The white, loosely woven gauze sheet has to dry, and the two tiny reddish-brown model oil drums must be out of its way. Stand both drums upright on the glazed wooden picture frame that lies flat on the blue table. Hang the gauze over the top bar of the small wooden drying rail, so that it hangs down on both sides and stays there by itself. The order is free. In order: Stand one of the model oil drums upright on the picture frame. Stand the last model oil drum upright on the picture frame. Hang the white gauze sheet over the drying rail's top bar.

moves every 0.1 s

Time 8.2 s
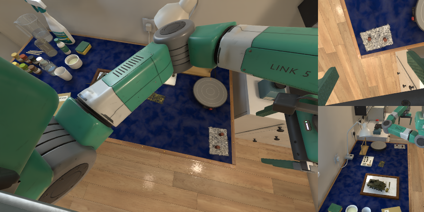C569 R568575258500600500520500598110e511554312

R500500500500500500497
R501504499e499497501
R503511498500500500491e497494503
R505521497
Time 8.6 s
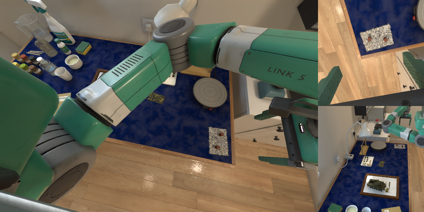C569 R569579257500600500520500598098e511553313

R507532495500500500490
R508540493
R508544494500500500490
R508546495
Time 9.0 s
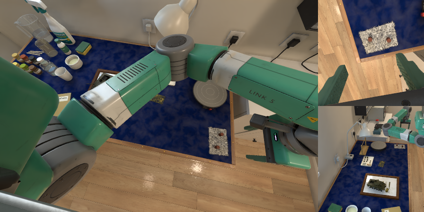C569 R572597255499600500520500598078e511562311

R507546494500500499490e496473506
R506545494
R506543500500499499490
R503544495e501522497
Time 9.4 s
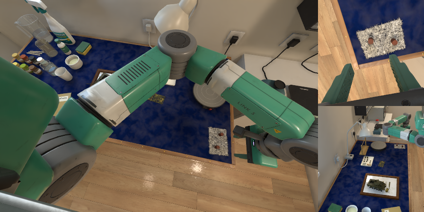C569 R575617253500600500520500598058e511560312

R503545497500500500492
R502543498
R501541498499500499496e499520497
R501534499
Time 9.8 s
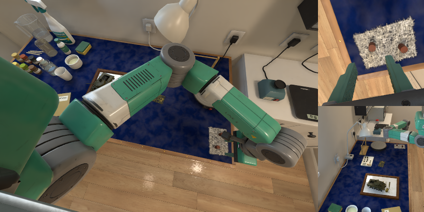C569 R575635252500600500520500598046e511568310

R501525500
R501514499
hold
hold
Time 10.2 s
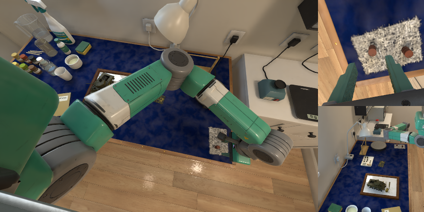C569 R576640252500600500520500598046e511572309

hold
R501500500
R501502500500500500503
R500507500
R500513500500500500492
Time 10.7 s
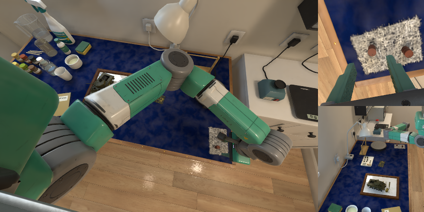C569 R576641252500600500520500598049e511573309

R500519501
R500523501500500500490
R500524501e501509496
R500523500
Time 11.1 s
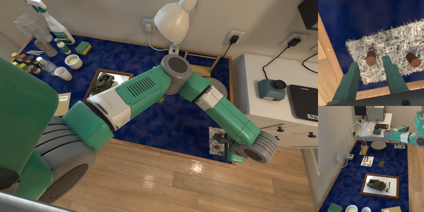C569 R576650252500600500520500598038e511577308

R500519500
R500515500
R500508501
R500503501500500500503
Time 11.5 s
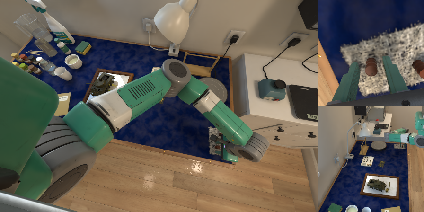C569 R576657252500600500520500598038e510580307

R500500500500500500497
hold
hold
hold
hold
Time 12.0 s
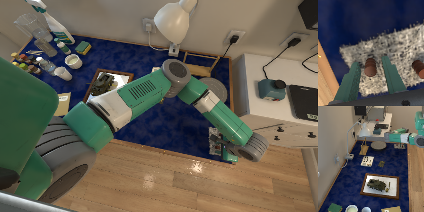C569 R576657252500600500520500598035e510581306

R500500500500500500496
hold
R500500500500500500496
hold
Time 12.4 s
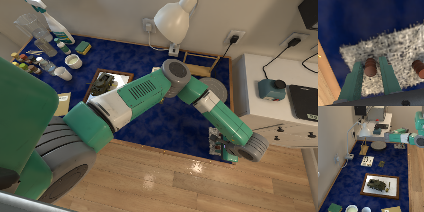C569 R576657252500600500520500598027e510581306

R500500501500500500496
hold
R500500500501500500496
hold
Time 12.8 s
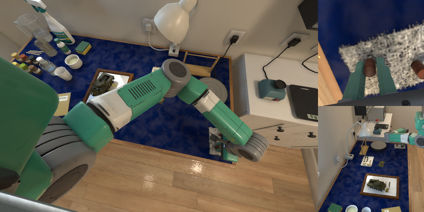C569 R576657252500600500520500598019e511580306

R500500500500500500496
hold
R500500500500500500496
hold
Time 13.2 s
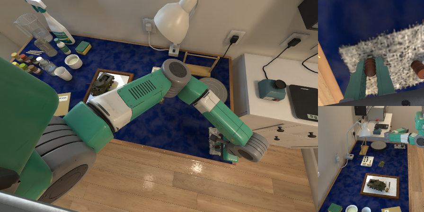C569 R576657252500600500520500598016e511580306

hold
hold
R500494502
R501486504
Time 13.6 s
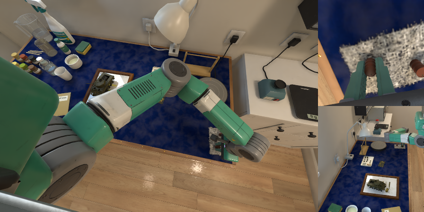C569 R576655253500600500520500598016e511580307

R502480509
R503476512e498485508
R504476516
R505477518
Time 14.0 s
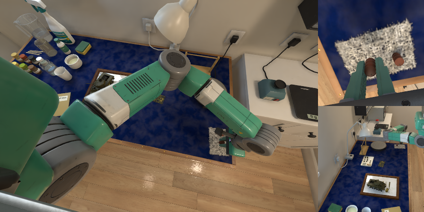C569 R577645259500600500520500598016e509574310

R504479520
R504482521
R503486519
R503491514
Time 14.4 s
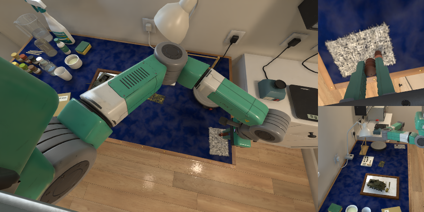C569 R579638267500600500520500598016e507570313

R501496508
hold
hold
hold
B498500500
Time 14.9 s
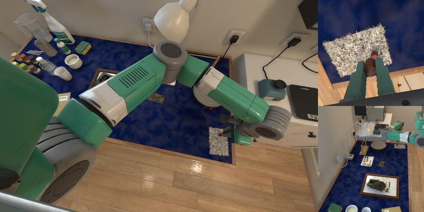C569 R579637268500600500520500598016e506570314

B494500500
B487500500
B479500500
B472500500
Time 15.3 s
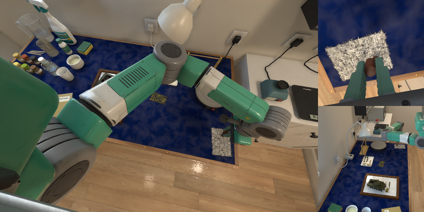C569 R579637268500600500520500598016e506570314

B466500500
B459500500
B453500501
B448500501
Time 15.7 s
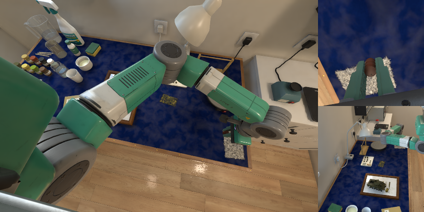C569 R579637268500600500520500598016e506570314

B444500500
B440500500
B436500500
B433500500
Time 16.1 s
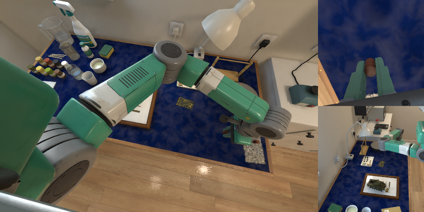C569 R579637268500600500520500598016e506570314

B431500500
B428500501
B427500501
B427500500
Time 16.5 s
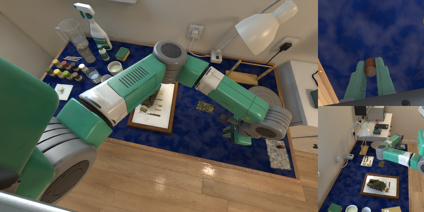C569 R579637268500600500520500598016e506570314

B428500500
B429500500
B432500501
B435500501
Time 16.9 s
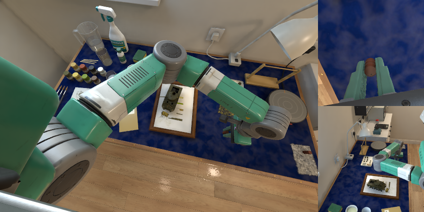C569 R579637268500600500520500598016e506570314

B437500500
B441500500
B446500500
B450500500
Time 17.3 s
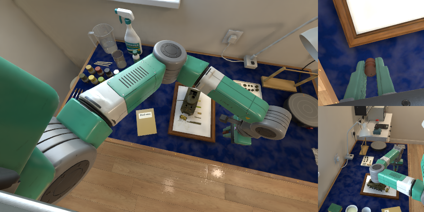C569 R579637268500600500520500598016e506570314

B456500500
B463500501
B469500501
B475500500
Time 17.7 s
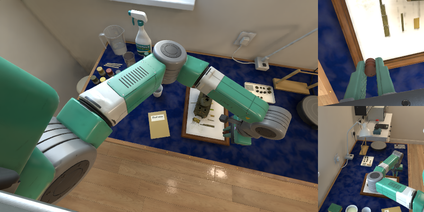C569 R579637268500600500520500598016e506570314

B482500500
B489500500
hold
hold
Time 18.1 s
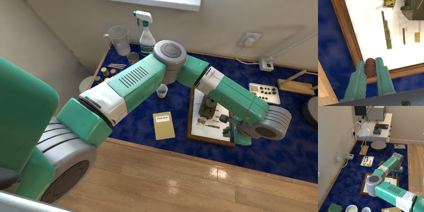C569 R579637268500600500520500598016e506570314

R500500500
R498505501
R495510503
R494515504
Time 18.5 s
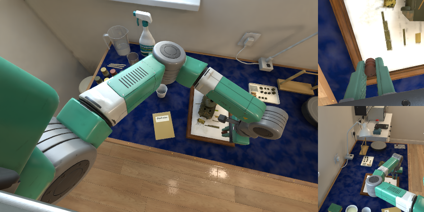C569 R578639269500600500520500598016e505571315

R493519503
R495520502
R497520502
R499518502
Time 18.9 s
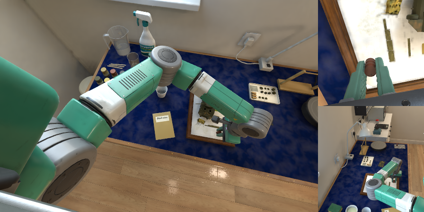C569 R576648270500600500520500598016e503576315

R500513500500501500500
R500507499
R500502500
hold
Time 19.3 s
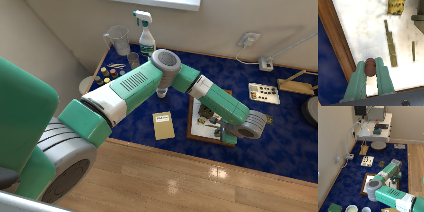C569 R576651270500600500521500598016e503578314

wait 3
R500501500
R500502500
hold
R500501500e501497501
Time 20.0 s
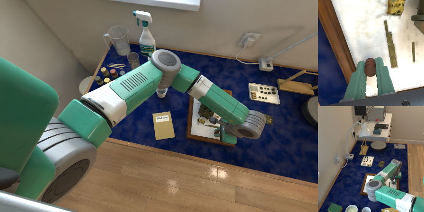C569 R576652270500600500521500598016e503578314

R500501500
R501501500
R501502499
hold
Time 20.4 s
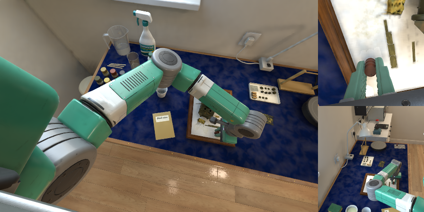C569 R576652270500600500521500598016e504577314

R500501500
R500501500
hold
R500501500
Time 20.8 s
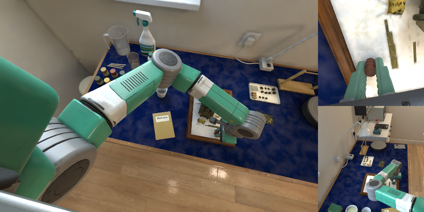C569 R576652270500600500521500598016e504577314

R500502500
hold
R500501500
R500501500
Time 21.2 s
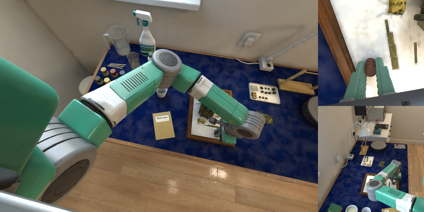C569 R576653270500600500521500598016e504578314

R500502500
hold
R500501500
R500501500
R500502500
R499500500
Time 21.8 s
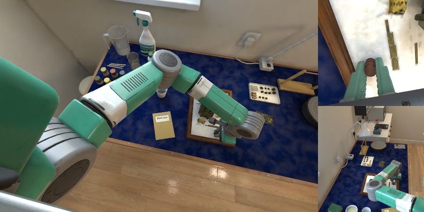C569 R576654270500600500521500598016e504578314

hold
R500500500
hold
hold
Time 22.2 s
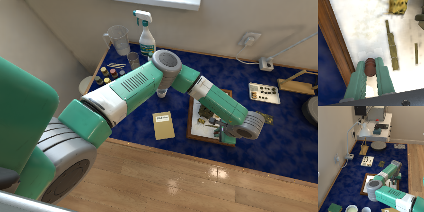C569 R576654270500600500521500598016e504578314

hold
R500500500500500500515
R500500500500500500504
R500500500500500500496
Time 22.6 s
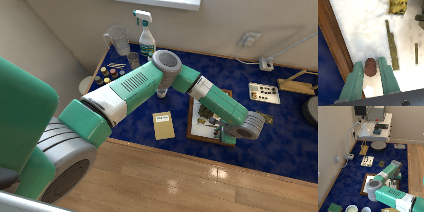C569 R576654270500600500521500598021e504578314

R499500500500500500496
R500500500500500500504
hold
R500500500
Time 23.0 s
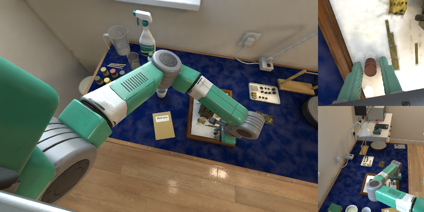C569 R576654270500600500521500598028e503578314

hold
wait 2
R500499500
R500497500
R500494500
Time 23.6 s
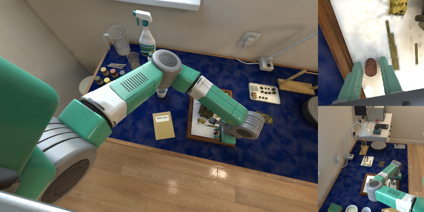C569 R576653270500600500521500598028e503578314

R500491501
R500489501500500500505
R500486500
R500484500
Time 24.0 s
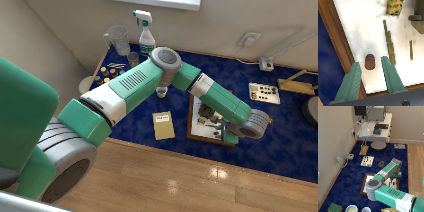C569 R576648270500600500521500598033e503576315

R500482500
R500482500500500500505
R500483500
R501485499e501490502
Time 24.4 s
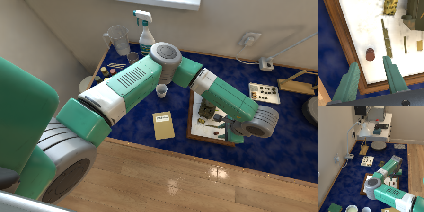C569 R576641270500600500521500598038e503573316

R501489499
R500493500
hold
R500500500500500500505
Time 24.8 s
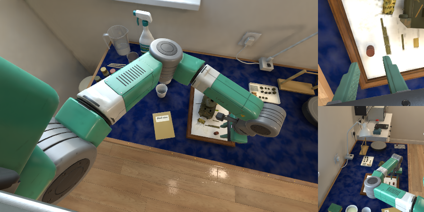C569 R576637270500600500521500598038e503570316

hold
R500500500
R500500500500500500497
R500500500
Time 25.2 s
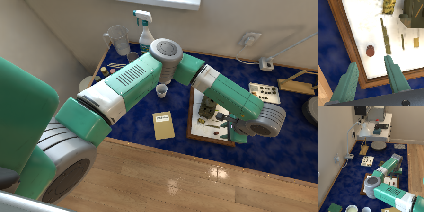C569 R576637270500600500521500598040e503570316

hold
hold
B502500500
B506500500
B513500500
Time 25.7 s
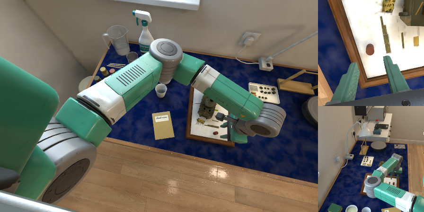C569 R576637270500600500521500598040e503570316

B520500500
B526500500
B533500501
B539500501
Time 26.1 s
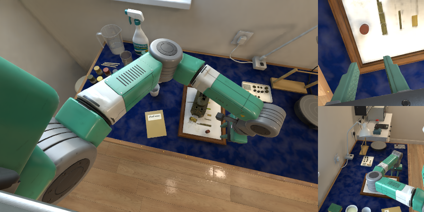C569 R576637270500600500521500598040e501570317

B545500501
B549499500
B554499500
B559500501
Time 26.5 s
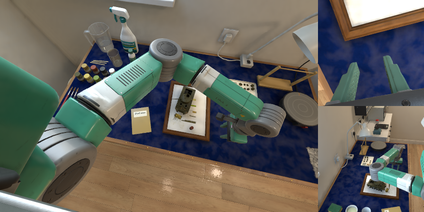C569 R576637270500600500521500598040e500570317

B562500501
B566500501
B569500501
B571499501
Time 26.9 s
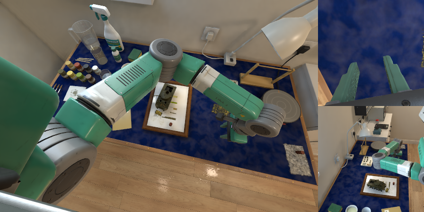C569 R576637270500600500521500598040e500570317

B572499500
B573499500
B573499501
B573500501
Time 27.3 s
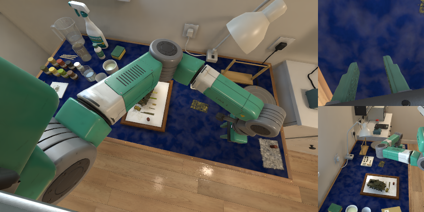C569 R576637270500600500521500598040e500570317

B572500501
B569499501
B568499501
B564499501
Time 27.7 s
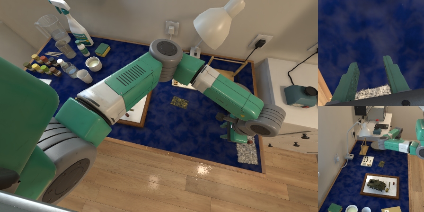C569 R576637270500600500521500598040e500570317

B561499501
B556499501
B552499500
B546499500
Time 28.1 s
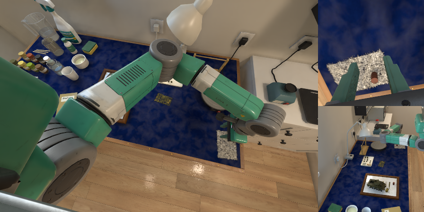C569 R576637270500600500521500598040e501570317

B541500500
B535500501
B529499501
B522499500
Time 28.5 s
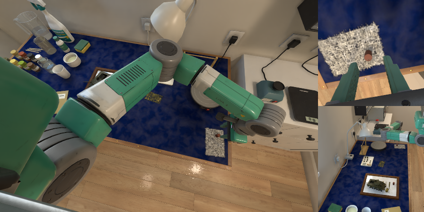C569 R576637270500600500521500598040e502570317

B516500500
B509500500
hold
hold
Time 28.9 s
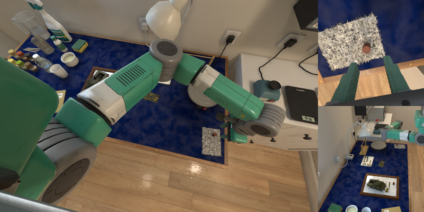C569 R576637270500600500521500598040e504570316

hold
hold
R499507498
R497514497
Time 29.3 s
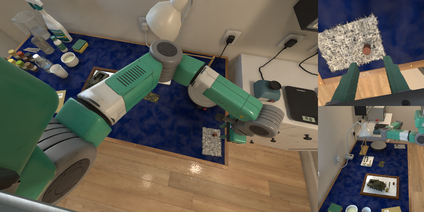C569 R576639269500600500521500598040e503571316

R497521496
R498524496500501500497
R499526497500501500507
R499526499500500499507
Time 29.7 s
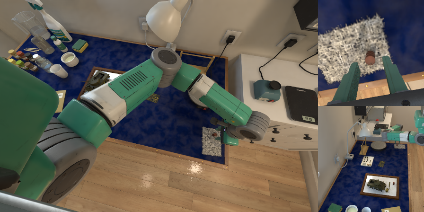C569 R575650268500600500522500598037e503576314

R500523499500500499500e500509497
R500518500
R500509500
R499503500
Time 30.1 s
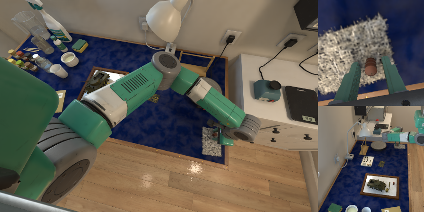C569 R575656268500600500522500598035e503579313

hold
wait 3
R500500500500500500496
hold
R500500500500500500496
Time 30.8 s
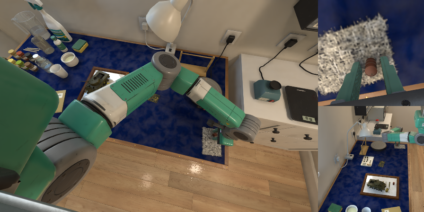C569 R575656268501600500522500598031e503580313

hold
R500500500500500500496
hold
R500500500500500500496
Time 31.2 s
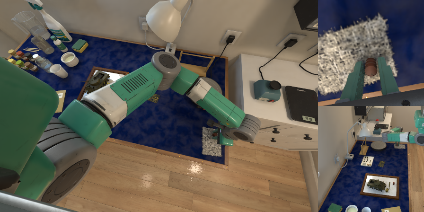C569 R575656268501600500522500598023e503580313

hold
R500500500500500500496
hold
R500500500500500500496
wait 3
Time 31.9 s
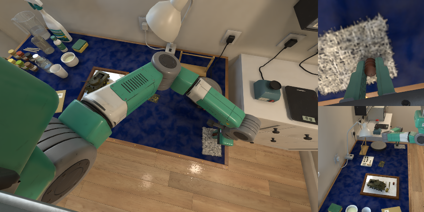C569 R575656268501600500522500598016e503580313

R500490500
R499479500
R499473500
R499472500
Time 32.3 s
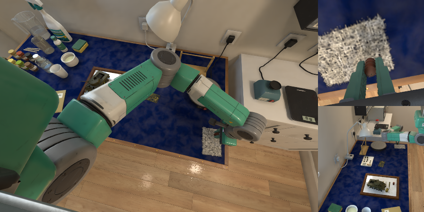C569 R575648268501600500522500598016e503576315

R500473500e502484504
R501477500
R501486500
hold
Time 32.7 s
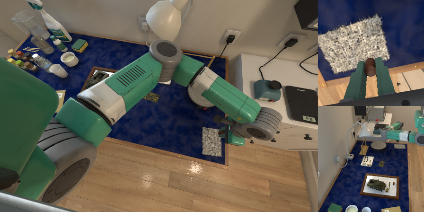C569 R575638268501600500522500598016e503571316

hold
hold
B498500500
B493500500
B486500500
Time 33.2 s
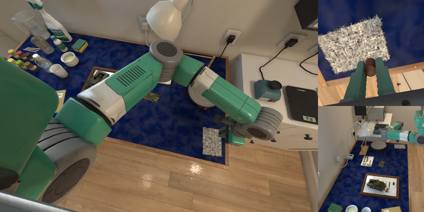C569 R575638268501600500522500598016e503571316

B479501500
B472501501
B466500501
B459500501
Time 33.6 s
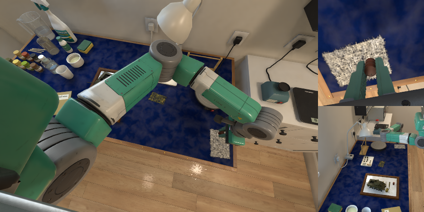C569 R575638268501600500522500598016e503571316

B453501501
B448502501
B443501501
B439501501
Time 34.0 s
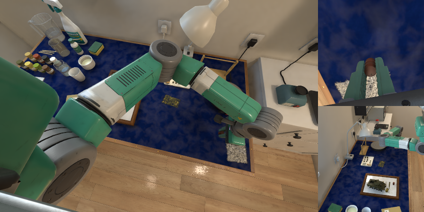C569 R575638268501600500522500598016e503571316

B436502501
B433502501
B430501501
B428501501
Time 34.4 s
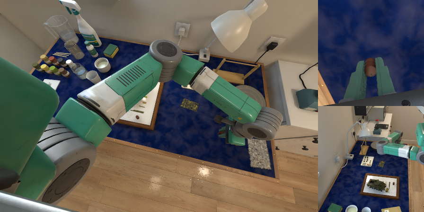C569 R575638268500600500522500598016e503571316

B428502501
B428502501
B428502501
B430502501
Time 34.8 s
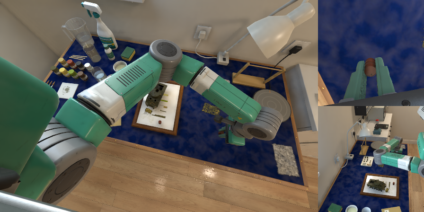C569 R575638268501600500522500598016e503571316

B432502501
B436502501
B438502501
B442502501
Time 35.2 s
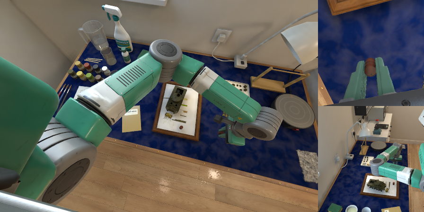C569 R575638268501600500522500598016e503571316

B447501501
B452501501
B457502501
B464502501
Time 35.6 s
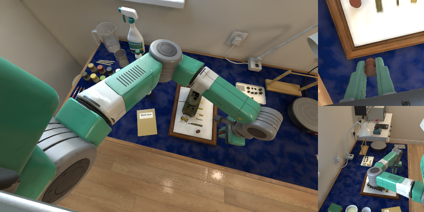C569 R575639268501600500522500598016e503571316

B471501500
B477500500
B484500500
B491501500
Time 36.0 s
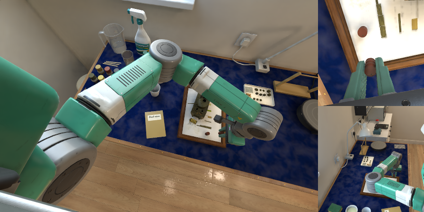C569 R575639268501600500522500598016e503571316

hold
hold
hold
hold
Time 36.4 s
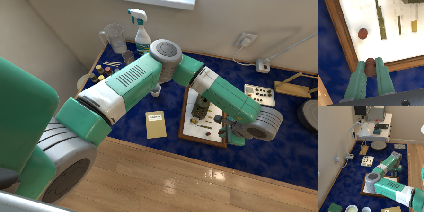C569 R575638268501600500522500598016e503571316

hold
hold
R500507500
R501515499
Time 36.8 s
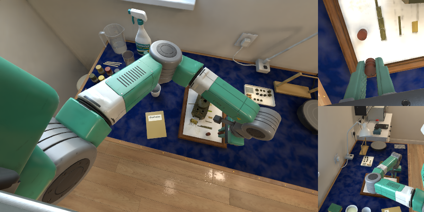C569 R575641268500600500522500598016e503572316

R500520498
R500520499
R499520500
R500517500
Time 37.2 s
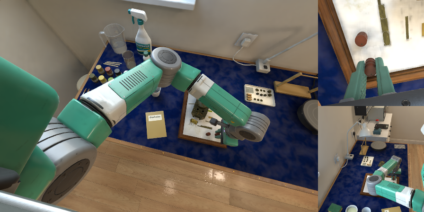C569 R575649267500600500522500598016e503576315

R500510500
hold
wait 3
R500500500
R500501500
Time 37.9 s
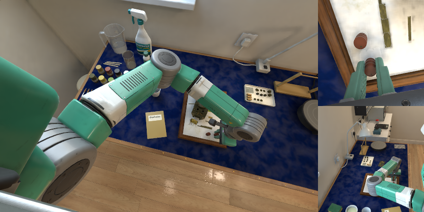C569 R575651267501600500522500598016e503578314

R500502500
R499502500
hold
R500501500
hold
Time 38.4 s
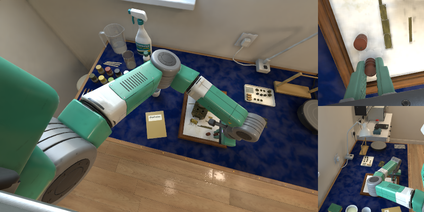C569 R575652268501600500522500598016e503578314

R500502500
R500502500
hold
R500501500
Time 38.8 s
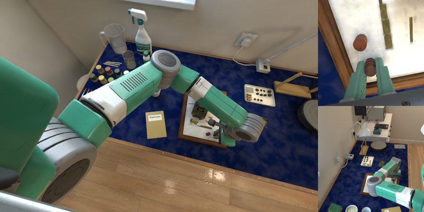C569 R575652267501600500522500598016e503579314

R500502500
hold
R500501500
R500501500
R500500500
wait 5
R500500500500500500515
R501500500500500500504
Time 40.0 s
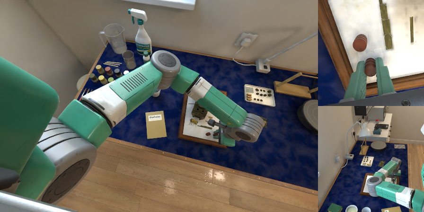C569 R575653267501600500522500598016e503579314

hold
hold
hold
hold
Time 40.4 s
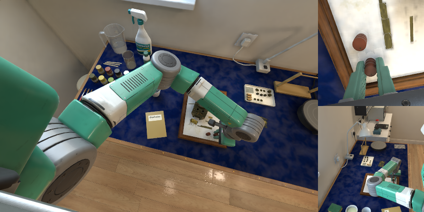C569 R575653267501600500522500598020e503579314

R500500500500500500511
hold
hold
hold
R500499500
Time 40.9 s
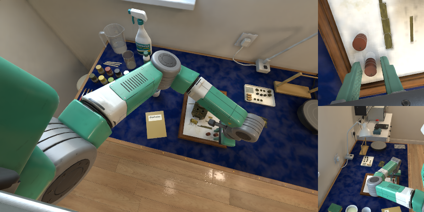C569 R575653267501600500522500598031e503579314

R500494500e500494500
R500486500e500486500
R500479500e500480500
R500474500e500477501
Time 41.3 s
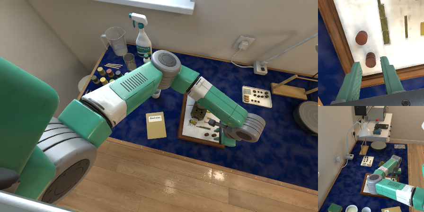C569 R575652267501600500522500598031e503580314

R500476500e500478501
R500480500e500481500
R499482500e500481500
R500481500e500481500
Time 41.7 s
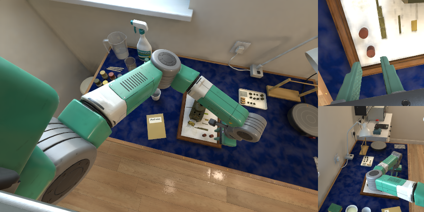C569 R575651267501600500522500598031e503579314

R500482500e500482500
R500482500e500482500
R500482500e500482500
R500486500e500484499
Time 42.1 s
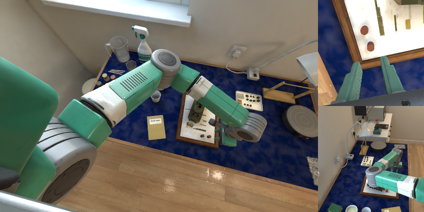C569 R575651267501600500522500598031e503578314

R500493500e500489498
R500499500
hold
hold
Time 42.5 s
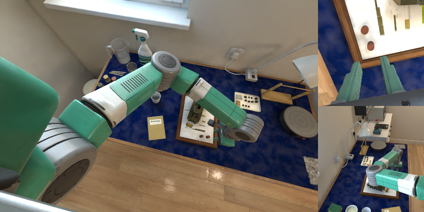C569 R575654267500600500522500598031e503580314

hold
hold
B503499500
B509499500
B517500500
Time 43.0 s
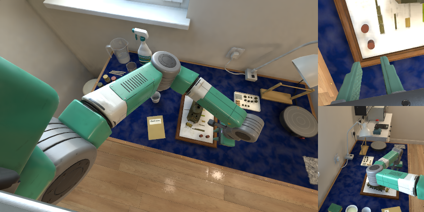C569 R575653267501600500522500598031e503579314

B524500500
B531499500
B538498500
B544498500
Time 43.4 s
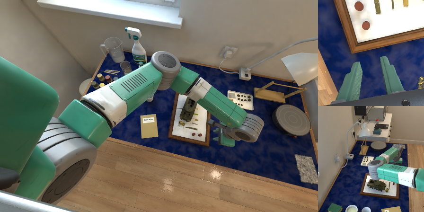C569 R575653267501600500522500598031e503579314

B549499500
B554498500
B559497500
B562498500
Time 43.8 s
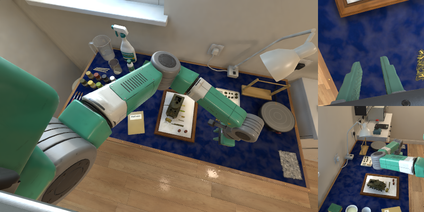C569 R575653267501600500522500598031e503579314

B565498500
B568498500
B571498500
B572497500
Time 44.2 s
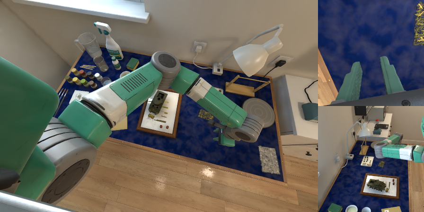C569 R575653267501600500522500598031e507579313

B572497500
B572498500
B571498500
B570497500
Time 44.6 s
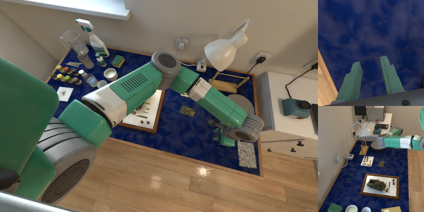C569 R575653267501600500522500598031e503579314

B566498500
B564498500
B559498500
B554498500
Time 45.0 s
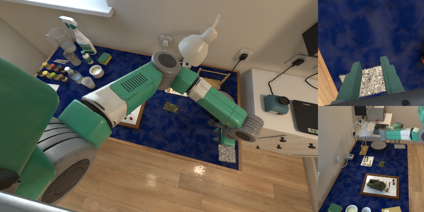C569 R575653267501600500522500598031e506579313

B550498501
B545499500
B539499500
B532498500
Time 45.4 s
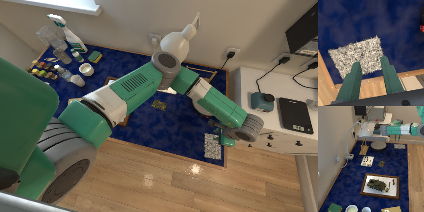C569 R575653268501600500522500598031e503579314

B525499500
B518500500
B511500500
hold
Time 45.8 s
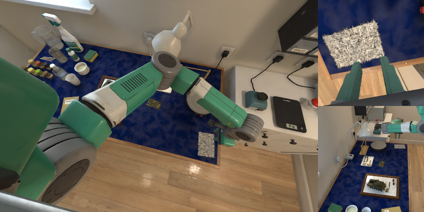C569 R575653267501600500522500598031e503579314

hold
hold
hold
R500501500
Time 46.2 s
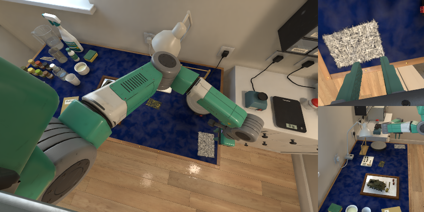C569 R575653267501600500522500598031e503579314

R500507501
R499513501500499500500
R499519502500498500500
R499523503500498500504
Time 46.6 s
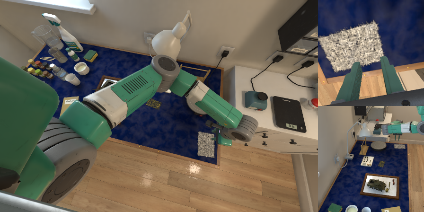C569 R575660268500600500520500598031e502582313

R498526502500498500500
R498524500500498500500
R499521500500498500500e500508496
R499516501500498500504
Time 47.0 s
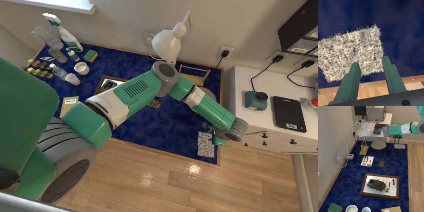C569 R574670269500600500517500598035e502587311

R499509501500499500497
hold
hold
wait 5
R499500500 B501500500
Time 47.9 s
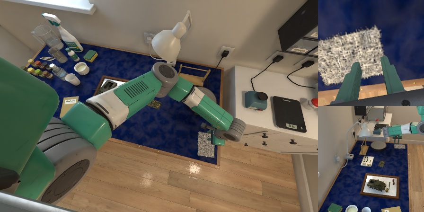C569 R574671269500600500517500599032e502588310

R498500501 B502499500
R498500501 B503499500
R497500500 B503500500
R496500502 B504500500
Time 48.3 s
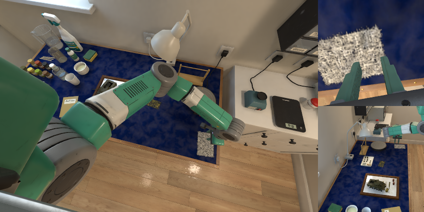C569 R573671269500600500517500599032e501588311

R495500501 B504500500
R495500501 B505500500
R494500502 B506500500
R494500501 B507500500
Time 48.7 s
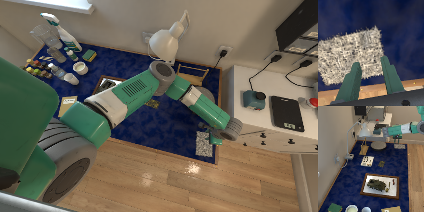C569 R570671269500600500517500599032e499589312

R494500502 B507500500
R493500502 B507499500
R492500502 B508499500
R491500502 B509500500
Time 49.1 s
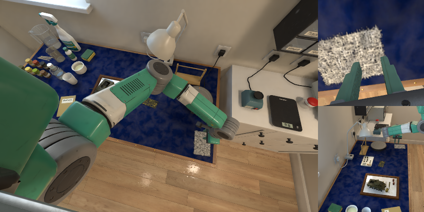C569 R567671270500600500517500599032e496589314

R491500503 B509500500
R490500502 B510500500
R490500502 B510500500
R490500503 B511499500
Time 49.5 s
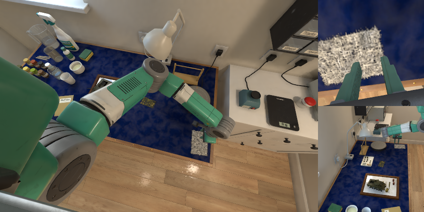C569 R563671271500600500517500599032e493589316

R488501502e492497506 B511499500
R489500503 B512500500
R489499504 B513500500
R488500502 B513500500
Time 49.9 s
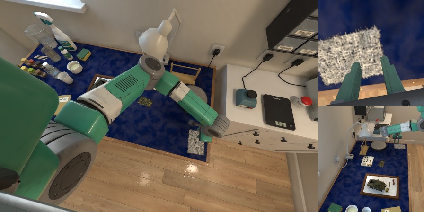C569 R558671273500600500517500599032e489588319

R487500503 B513499500
R487500504 B514499500
R485501502500500500500 B514500500
R486500505 B515500500
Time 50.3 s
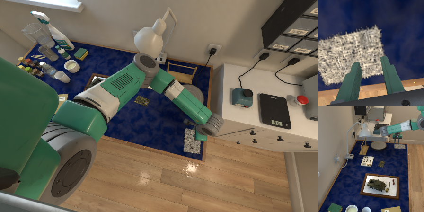C569 R552671274500600500517500599032e484588321

R485500503 B515499500
R486500503 B515499500
R485500503 B515500500
R485500505 B516500500
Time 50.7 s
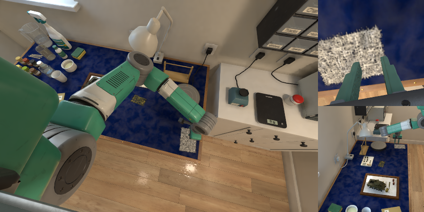C569 R546671275500600500517500599032e478588324

R485500504 B516499500
R484500503e488495506 B517499500
R484500504 B517500500
R484500505 B517500500
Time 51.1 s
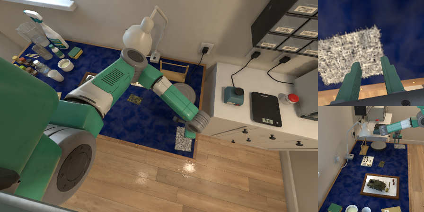C569 R539671277501600500517500599032e472587326

R483500503 B517499500
R483500504 B517499500
R484500504 B517499500
R483500505 B517499500
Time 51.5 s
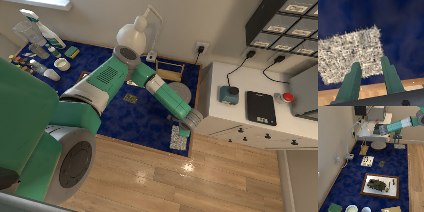C569 R532671279501600500517500599032e465586328

R483500503 B518500500
R483500505 B518500500
R483500505 B518499500
R482501503 B517499500
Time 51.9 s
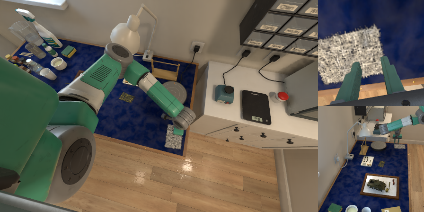C569 R525671281500600500517500599032e458584330

R483500504 B518499500
R483500504 B518499500
R484500504 B518500500
R484500504 B517500500
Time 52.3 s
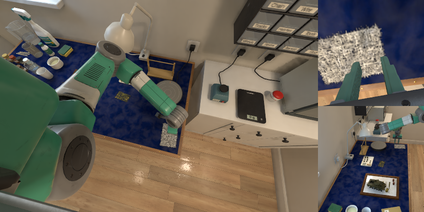C569 R517671283501600500517500599032e451583331

R483500504 B517499500
R483500503 B517499500
R483500505 B517500500
R483500504 B517500500
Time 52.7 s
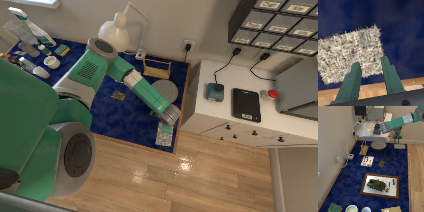C569 R510671284500600500517500599032e444581331

R484500504 B517499500
R484500503 B517499500
R485500504 B516499500
R484500504 B516499500
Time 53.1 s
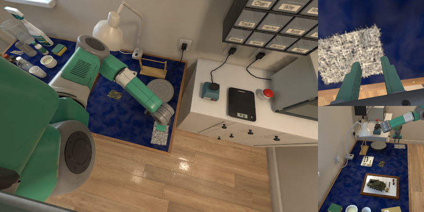C569 R503671286500600500517500599032e437578331

R485500503 B516500500
R486500505 B516500500
R486500504 B515499500
R485500502 B514499500
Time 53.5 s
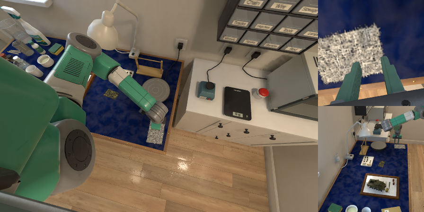C569 R497671288500600500517500599032e431575331

R485500503 B514500500
R487500504 B514500500
R488500504 B514499500
R487500502 B513499500
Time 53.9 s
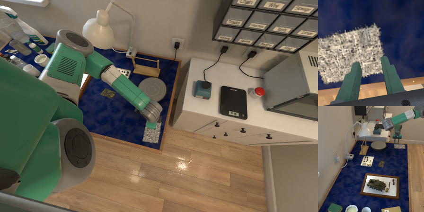C569 R491671289500600500517500599032e425573330

R488500503 B512500500
R488500504 B512500500
R489500503 B512500500
R489500501 B511500500
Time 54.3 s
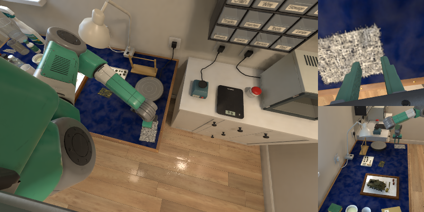C569 R486671290500600500517500599032e420570329

R490500503 B511499500
R490500502 B510499500
R491500502 B510500500
R491500503 B509500500
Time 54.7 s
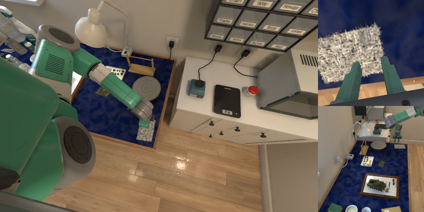C569 R481671291500600500517500599032e416568328

R492500502 B508500500
R492500502 B508500500
R493500502 B507499500
R494500501 B507499500
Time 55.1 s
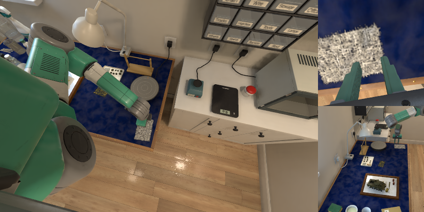C569 R478671292500600500517500599032e414566326

R494500501 B506500500
R495500502 B506500501
R495500501 B505500500
R496500501 B504500500
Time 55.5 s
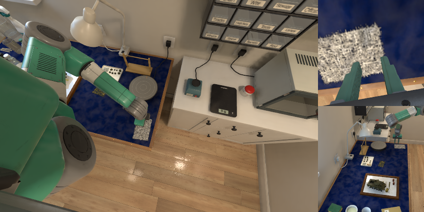C569 R476671293500600500517500599032e412564326

R497500501 B503500500
R497500500 B503500500
R498500501
R498500500 B502500500
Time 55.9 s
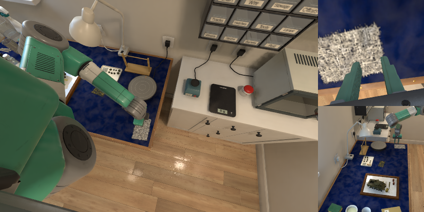C569 R475671293500600500517500599032e411564326

hold
hold
hold
hold
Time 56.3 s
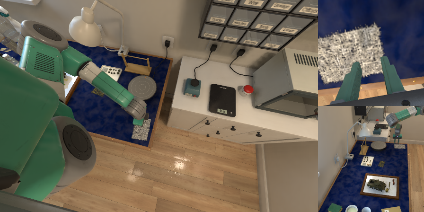C569 R474671293500600500517500599032e410564325

R499506500
R499511501
R499514501
R499515501
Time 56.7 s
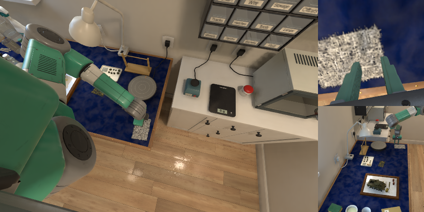C569 R474675293500600500517500599032e411566325

R499515500
R499513501
R500507501
R500502500
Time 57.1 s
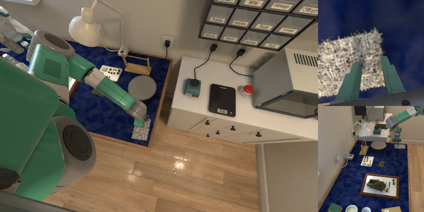C569 R474680294500600500517500599032e411570325

hold
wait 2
R500501499
R500502499
R500502500
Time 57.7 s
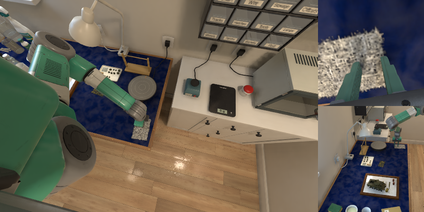C569 R474681293500600500517500599032e411571325

R500502501
hold
R500500500
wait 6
R500501501
R500502501
hold
hold
R500503500
hold
R500502501
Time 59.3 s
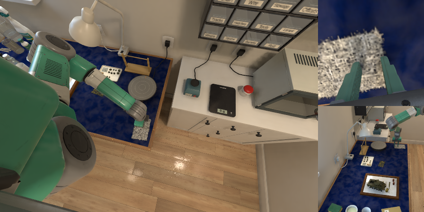C569 R474681293500600500517500599032e411571325

R500502501500500500496
hold
R500502500
hold
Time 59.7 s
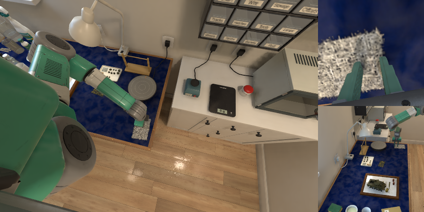C569 R474681294500600500517500599028e411571325

R500502500500500500496
hold
R500502500500500500497
hold
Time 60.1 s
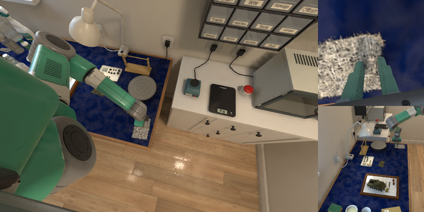C569 R474681294500600500517500599023e411571325

R500502500500500500495
hold
R500503500500500500497
hold
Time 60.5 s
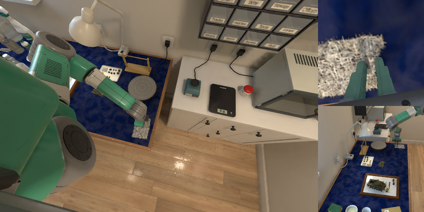C569 R474681294500600500517500599016e411571325

R499502500500500500496
hold
R500502500500500500497
hold
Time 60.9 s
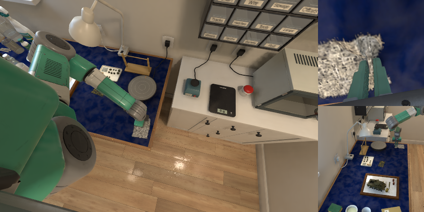C569 R474681294500600500517500599009e411571325

R500502500500500500497
hold
hold
R499503500
R499503500500499500495
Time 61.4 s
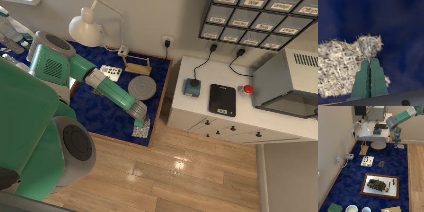C569 R474681294500600500517500598004e411571325

R499502500
hold
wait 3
R500499499
R499496499
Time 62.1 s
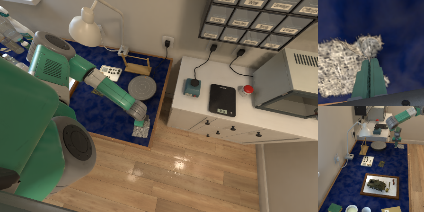C569 R474681293500600500516500599002e411571325

R499491498
R499486498
R499480498
R499476499
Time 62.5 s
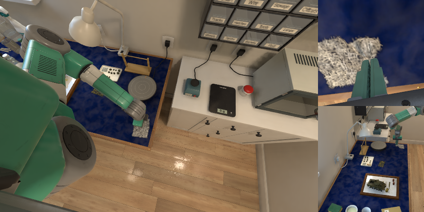C569 R473673293500600500516500599002e410566325

R499474502
R499474504
R499474506
R499474507
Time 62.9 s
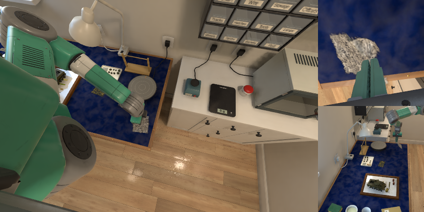C569 R473662294500600500516500599002e409555325

R499475509500501500500
R500477512
R500478514500501500500
R500480516500501500500
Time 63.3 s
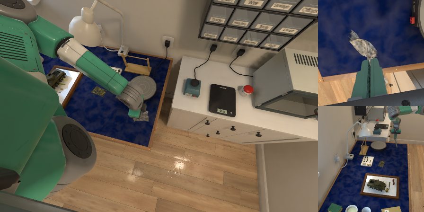C569 R473652300500600500518500598002e408542324

R500481518500502500500
R500481520
R500482522500501500500e492482491
R500484523500502500500e487492490
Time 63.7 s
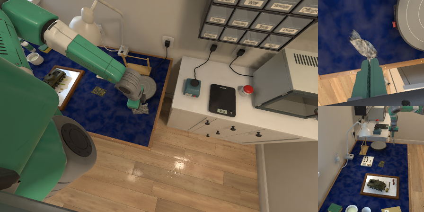C569 R473644309500600500520500598002e407531321

R498487523
R497489523500501500500
R497490524500501500500e491497493
R497492523500502500500e486506493
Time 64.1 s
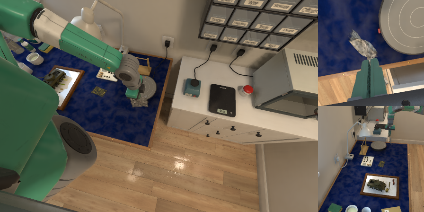C569 R472639319500600500522500598002e403528318

R497494520
R498496517
R498498512501501500500
R499498507
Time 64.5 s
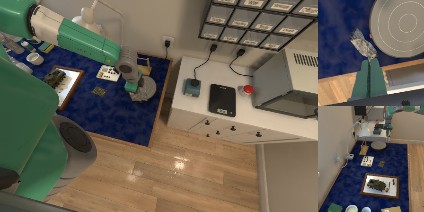C569 R471637325500600500524500597002e400529316

R499498504
R500499502
hold
hold
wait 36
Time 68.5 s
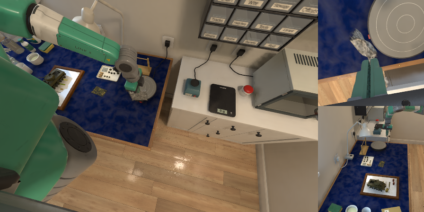C569 R471637326500600501524499597002e400528316

R499501503
R499501506
R499500510
R498499514
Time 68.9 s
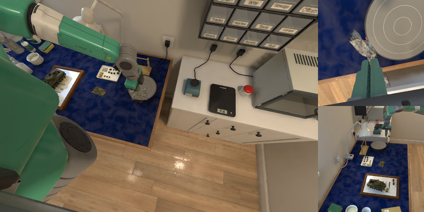C569 R470637329500600500524500597002e400529316

R496500520
R495500524
R495500528
R494500530
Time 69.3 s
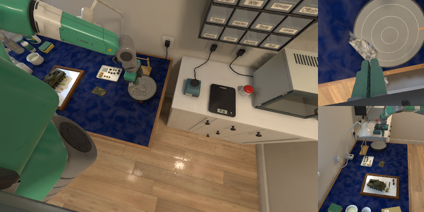C569 R468637340500600500524500597002e400530316

R494500532
R494500533
R494500534
R494501534e506506506
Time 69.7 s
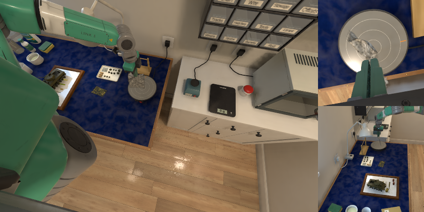C569 R466637354500600500524500597002e400533318

R495501533
R495500532
R493500531
R492501530
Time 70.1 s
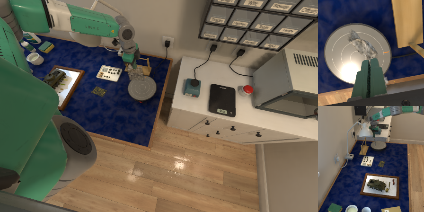C569 R463638368500600500524500597002e403537320

R493502529
R495503527e509508507
R495502524
R494502522
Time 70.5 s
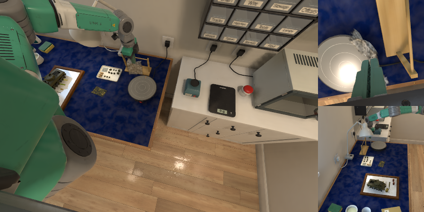C569 R460639379500600500524500597002e406541323

R495503520
R496503518
R497504515
R498504514
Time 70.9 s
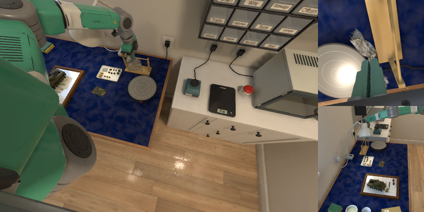C569 R459640387500600500524500597002e409545325

R499504513
R500503512
R501503511
R502503511e510503505
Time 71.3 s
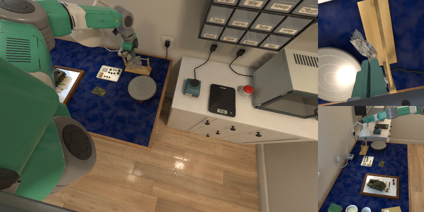C569 R459642392500600500524500597002e412549327

R502503510
R501502510
R501502509
R502503509
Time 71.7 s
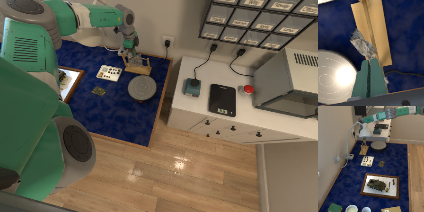C569 R460642396500600500524500597002e416550329

R502503509
R502503509
R502502509
R503502509
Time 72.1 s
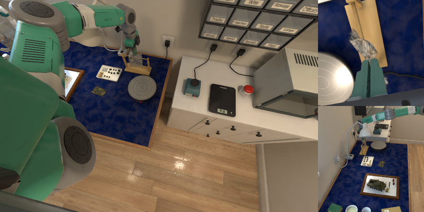C569 R460643400500600500524500597002e419553330

R501503508
R501503507
R502504506
R502504505
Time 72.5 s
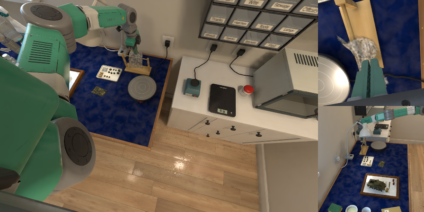C569 R461645403500600500524500597002e423555331

R501505504
R500505504
R501504503
R501503502
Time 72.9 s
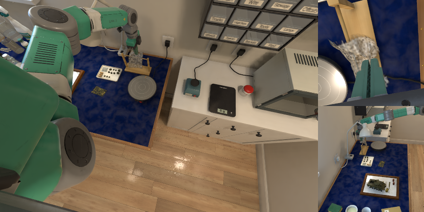C569 R462647404500600500524499597002e425558332

hold
hold
hold
hold
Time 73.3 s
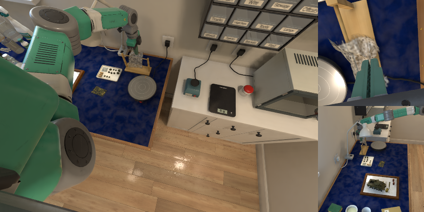C569 R462647405500600501524499597002e425558332

hold
R500501501
R500502502
R501504503
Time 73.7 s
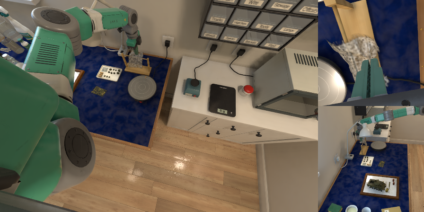C569 R462648405500600500524500597002e426558332

R500506503
R500506503
R500506503
R501506502
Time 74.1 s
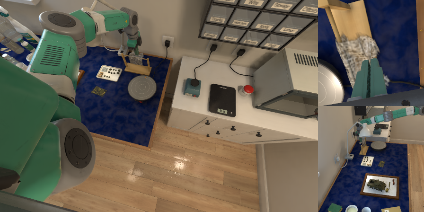C569 R462650406500600500524500597002e428561332

R501507502
R501507501
R501507500
R500507499e504501502
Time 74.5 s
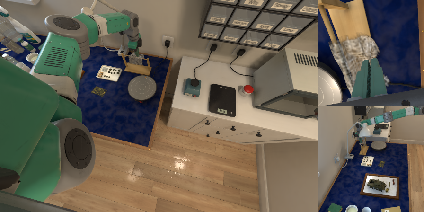C569 R462653407500600500524500597002e429563332

R500506499
R500504500
R500504499
hold
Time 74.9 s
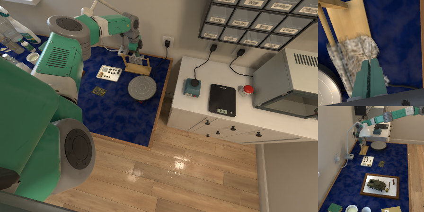C569 R462655406500600501524499597002e430564333

hold
hold
hold
hold
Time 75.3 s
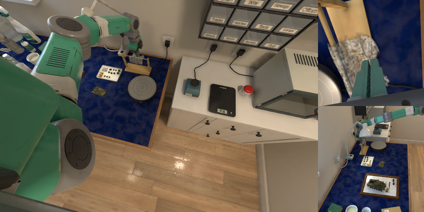C569 R462655406500600501524499597002e430564333

hold
hold
hold
hold
R500500500500500500514
R500500500500500500506
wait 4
R500500500500500500504
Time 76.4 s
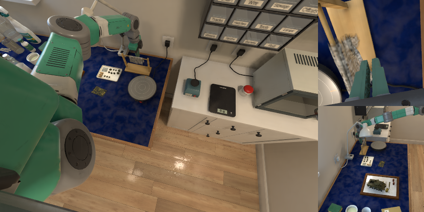C569 R462655406500600501524499597006e430564333

hold
R500500501500500500506
R500500503
R500500503500500500506
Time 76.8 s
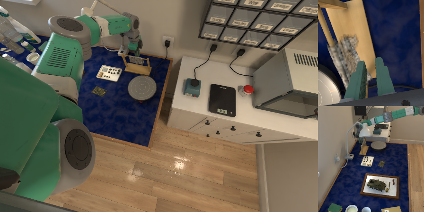C569 R462655407500600501524499597016e431564333

R500500503
R501500503500500500506
R502500503
R501500504500500500507
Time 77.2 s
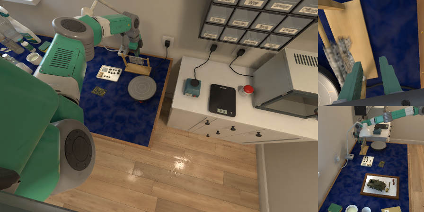C569 R463655408500600500524500597028e433565333

R501500503
R501500503
hold
hold
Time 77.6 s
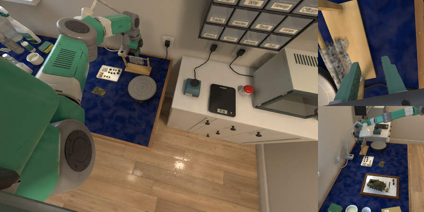C569 R463655409500600500524500597035e434566333

hold
hold
hold
R500496500
R500491500
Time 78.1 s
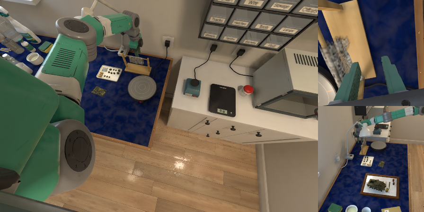C569 R463654409500600501524499597035e434566333

R501484500
R502479500
R503474500
R505472496
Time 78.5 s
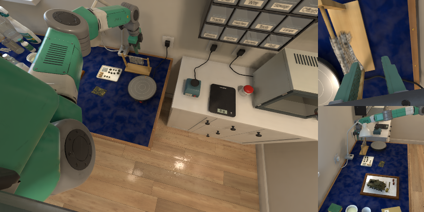C569 R464644409500600501524499597035e431560333

R510471490
R514474483499500500512
R516480478
R515483474500500500524e488473496
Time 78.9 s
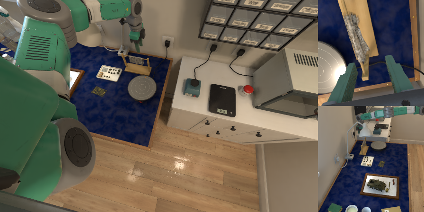C569 R470634401500600501524499597057e425551332

R513487470
R510491468499500500513
R508494466
R507495465499500499513e485483492
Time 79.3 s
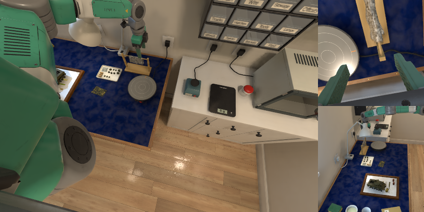C569 R474630388500600501524499597083e419541329

R506497464
R506498464499500500513
R506499464
R506499465499500500511e492488493
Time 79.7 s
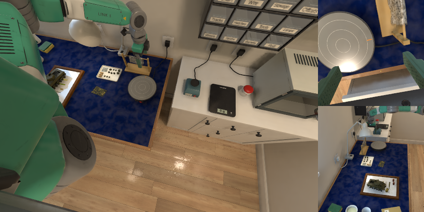C569 R476629372499600501524499597108e413535326

R506499466
R505499467
R503500471
R502500477e496492496
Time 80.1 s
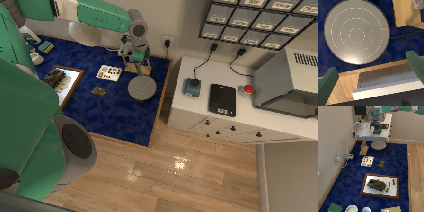C569 R478629359499600501524500597110e410530323

R502500483
R502500488
hold
R500500498
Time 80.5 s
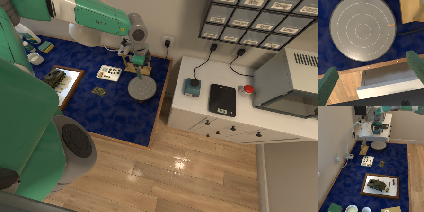C569 R478629355500600500524500597110e410529322

hold
hold
hold
hold
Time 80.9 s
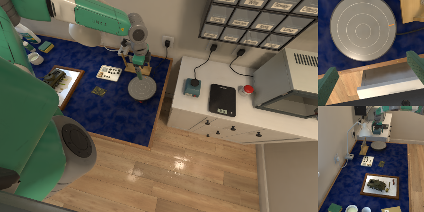C569 R478629355500600500524500597110e410529322

hold
hold
hold
hold
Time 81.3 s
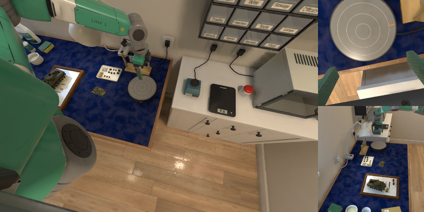C569 R478629355500600500524500597110e410529322

done
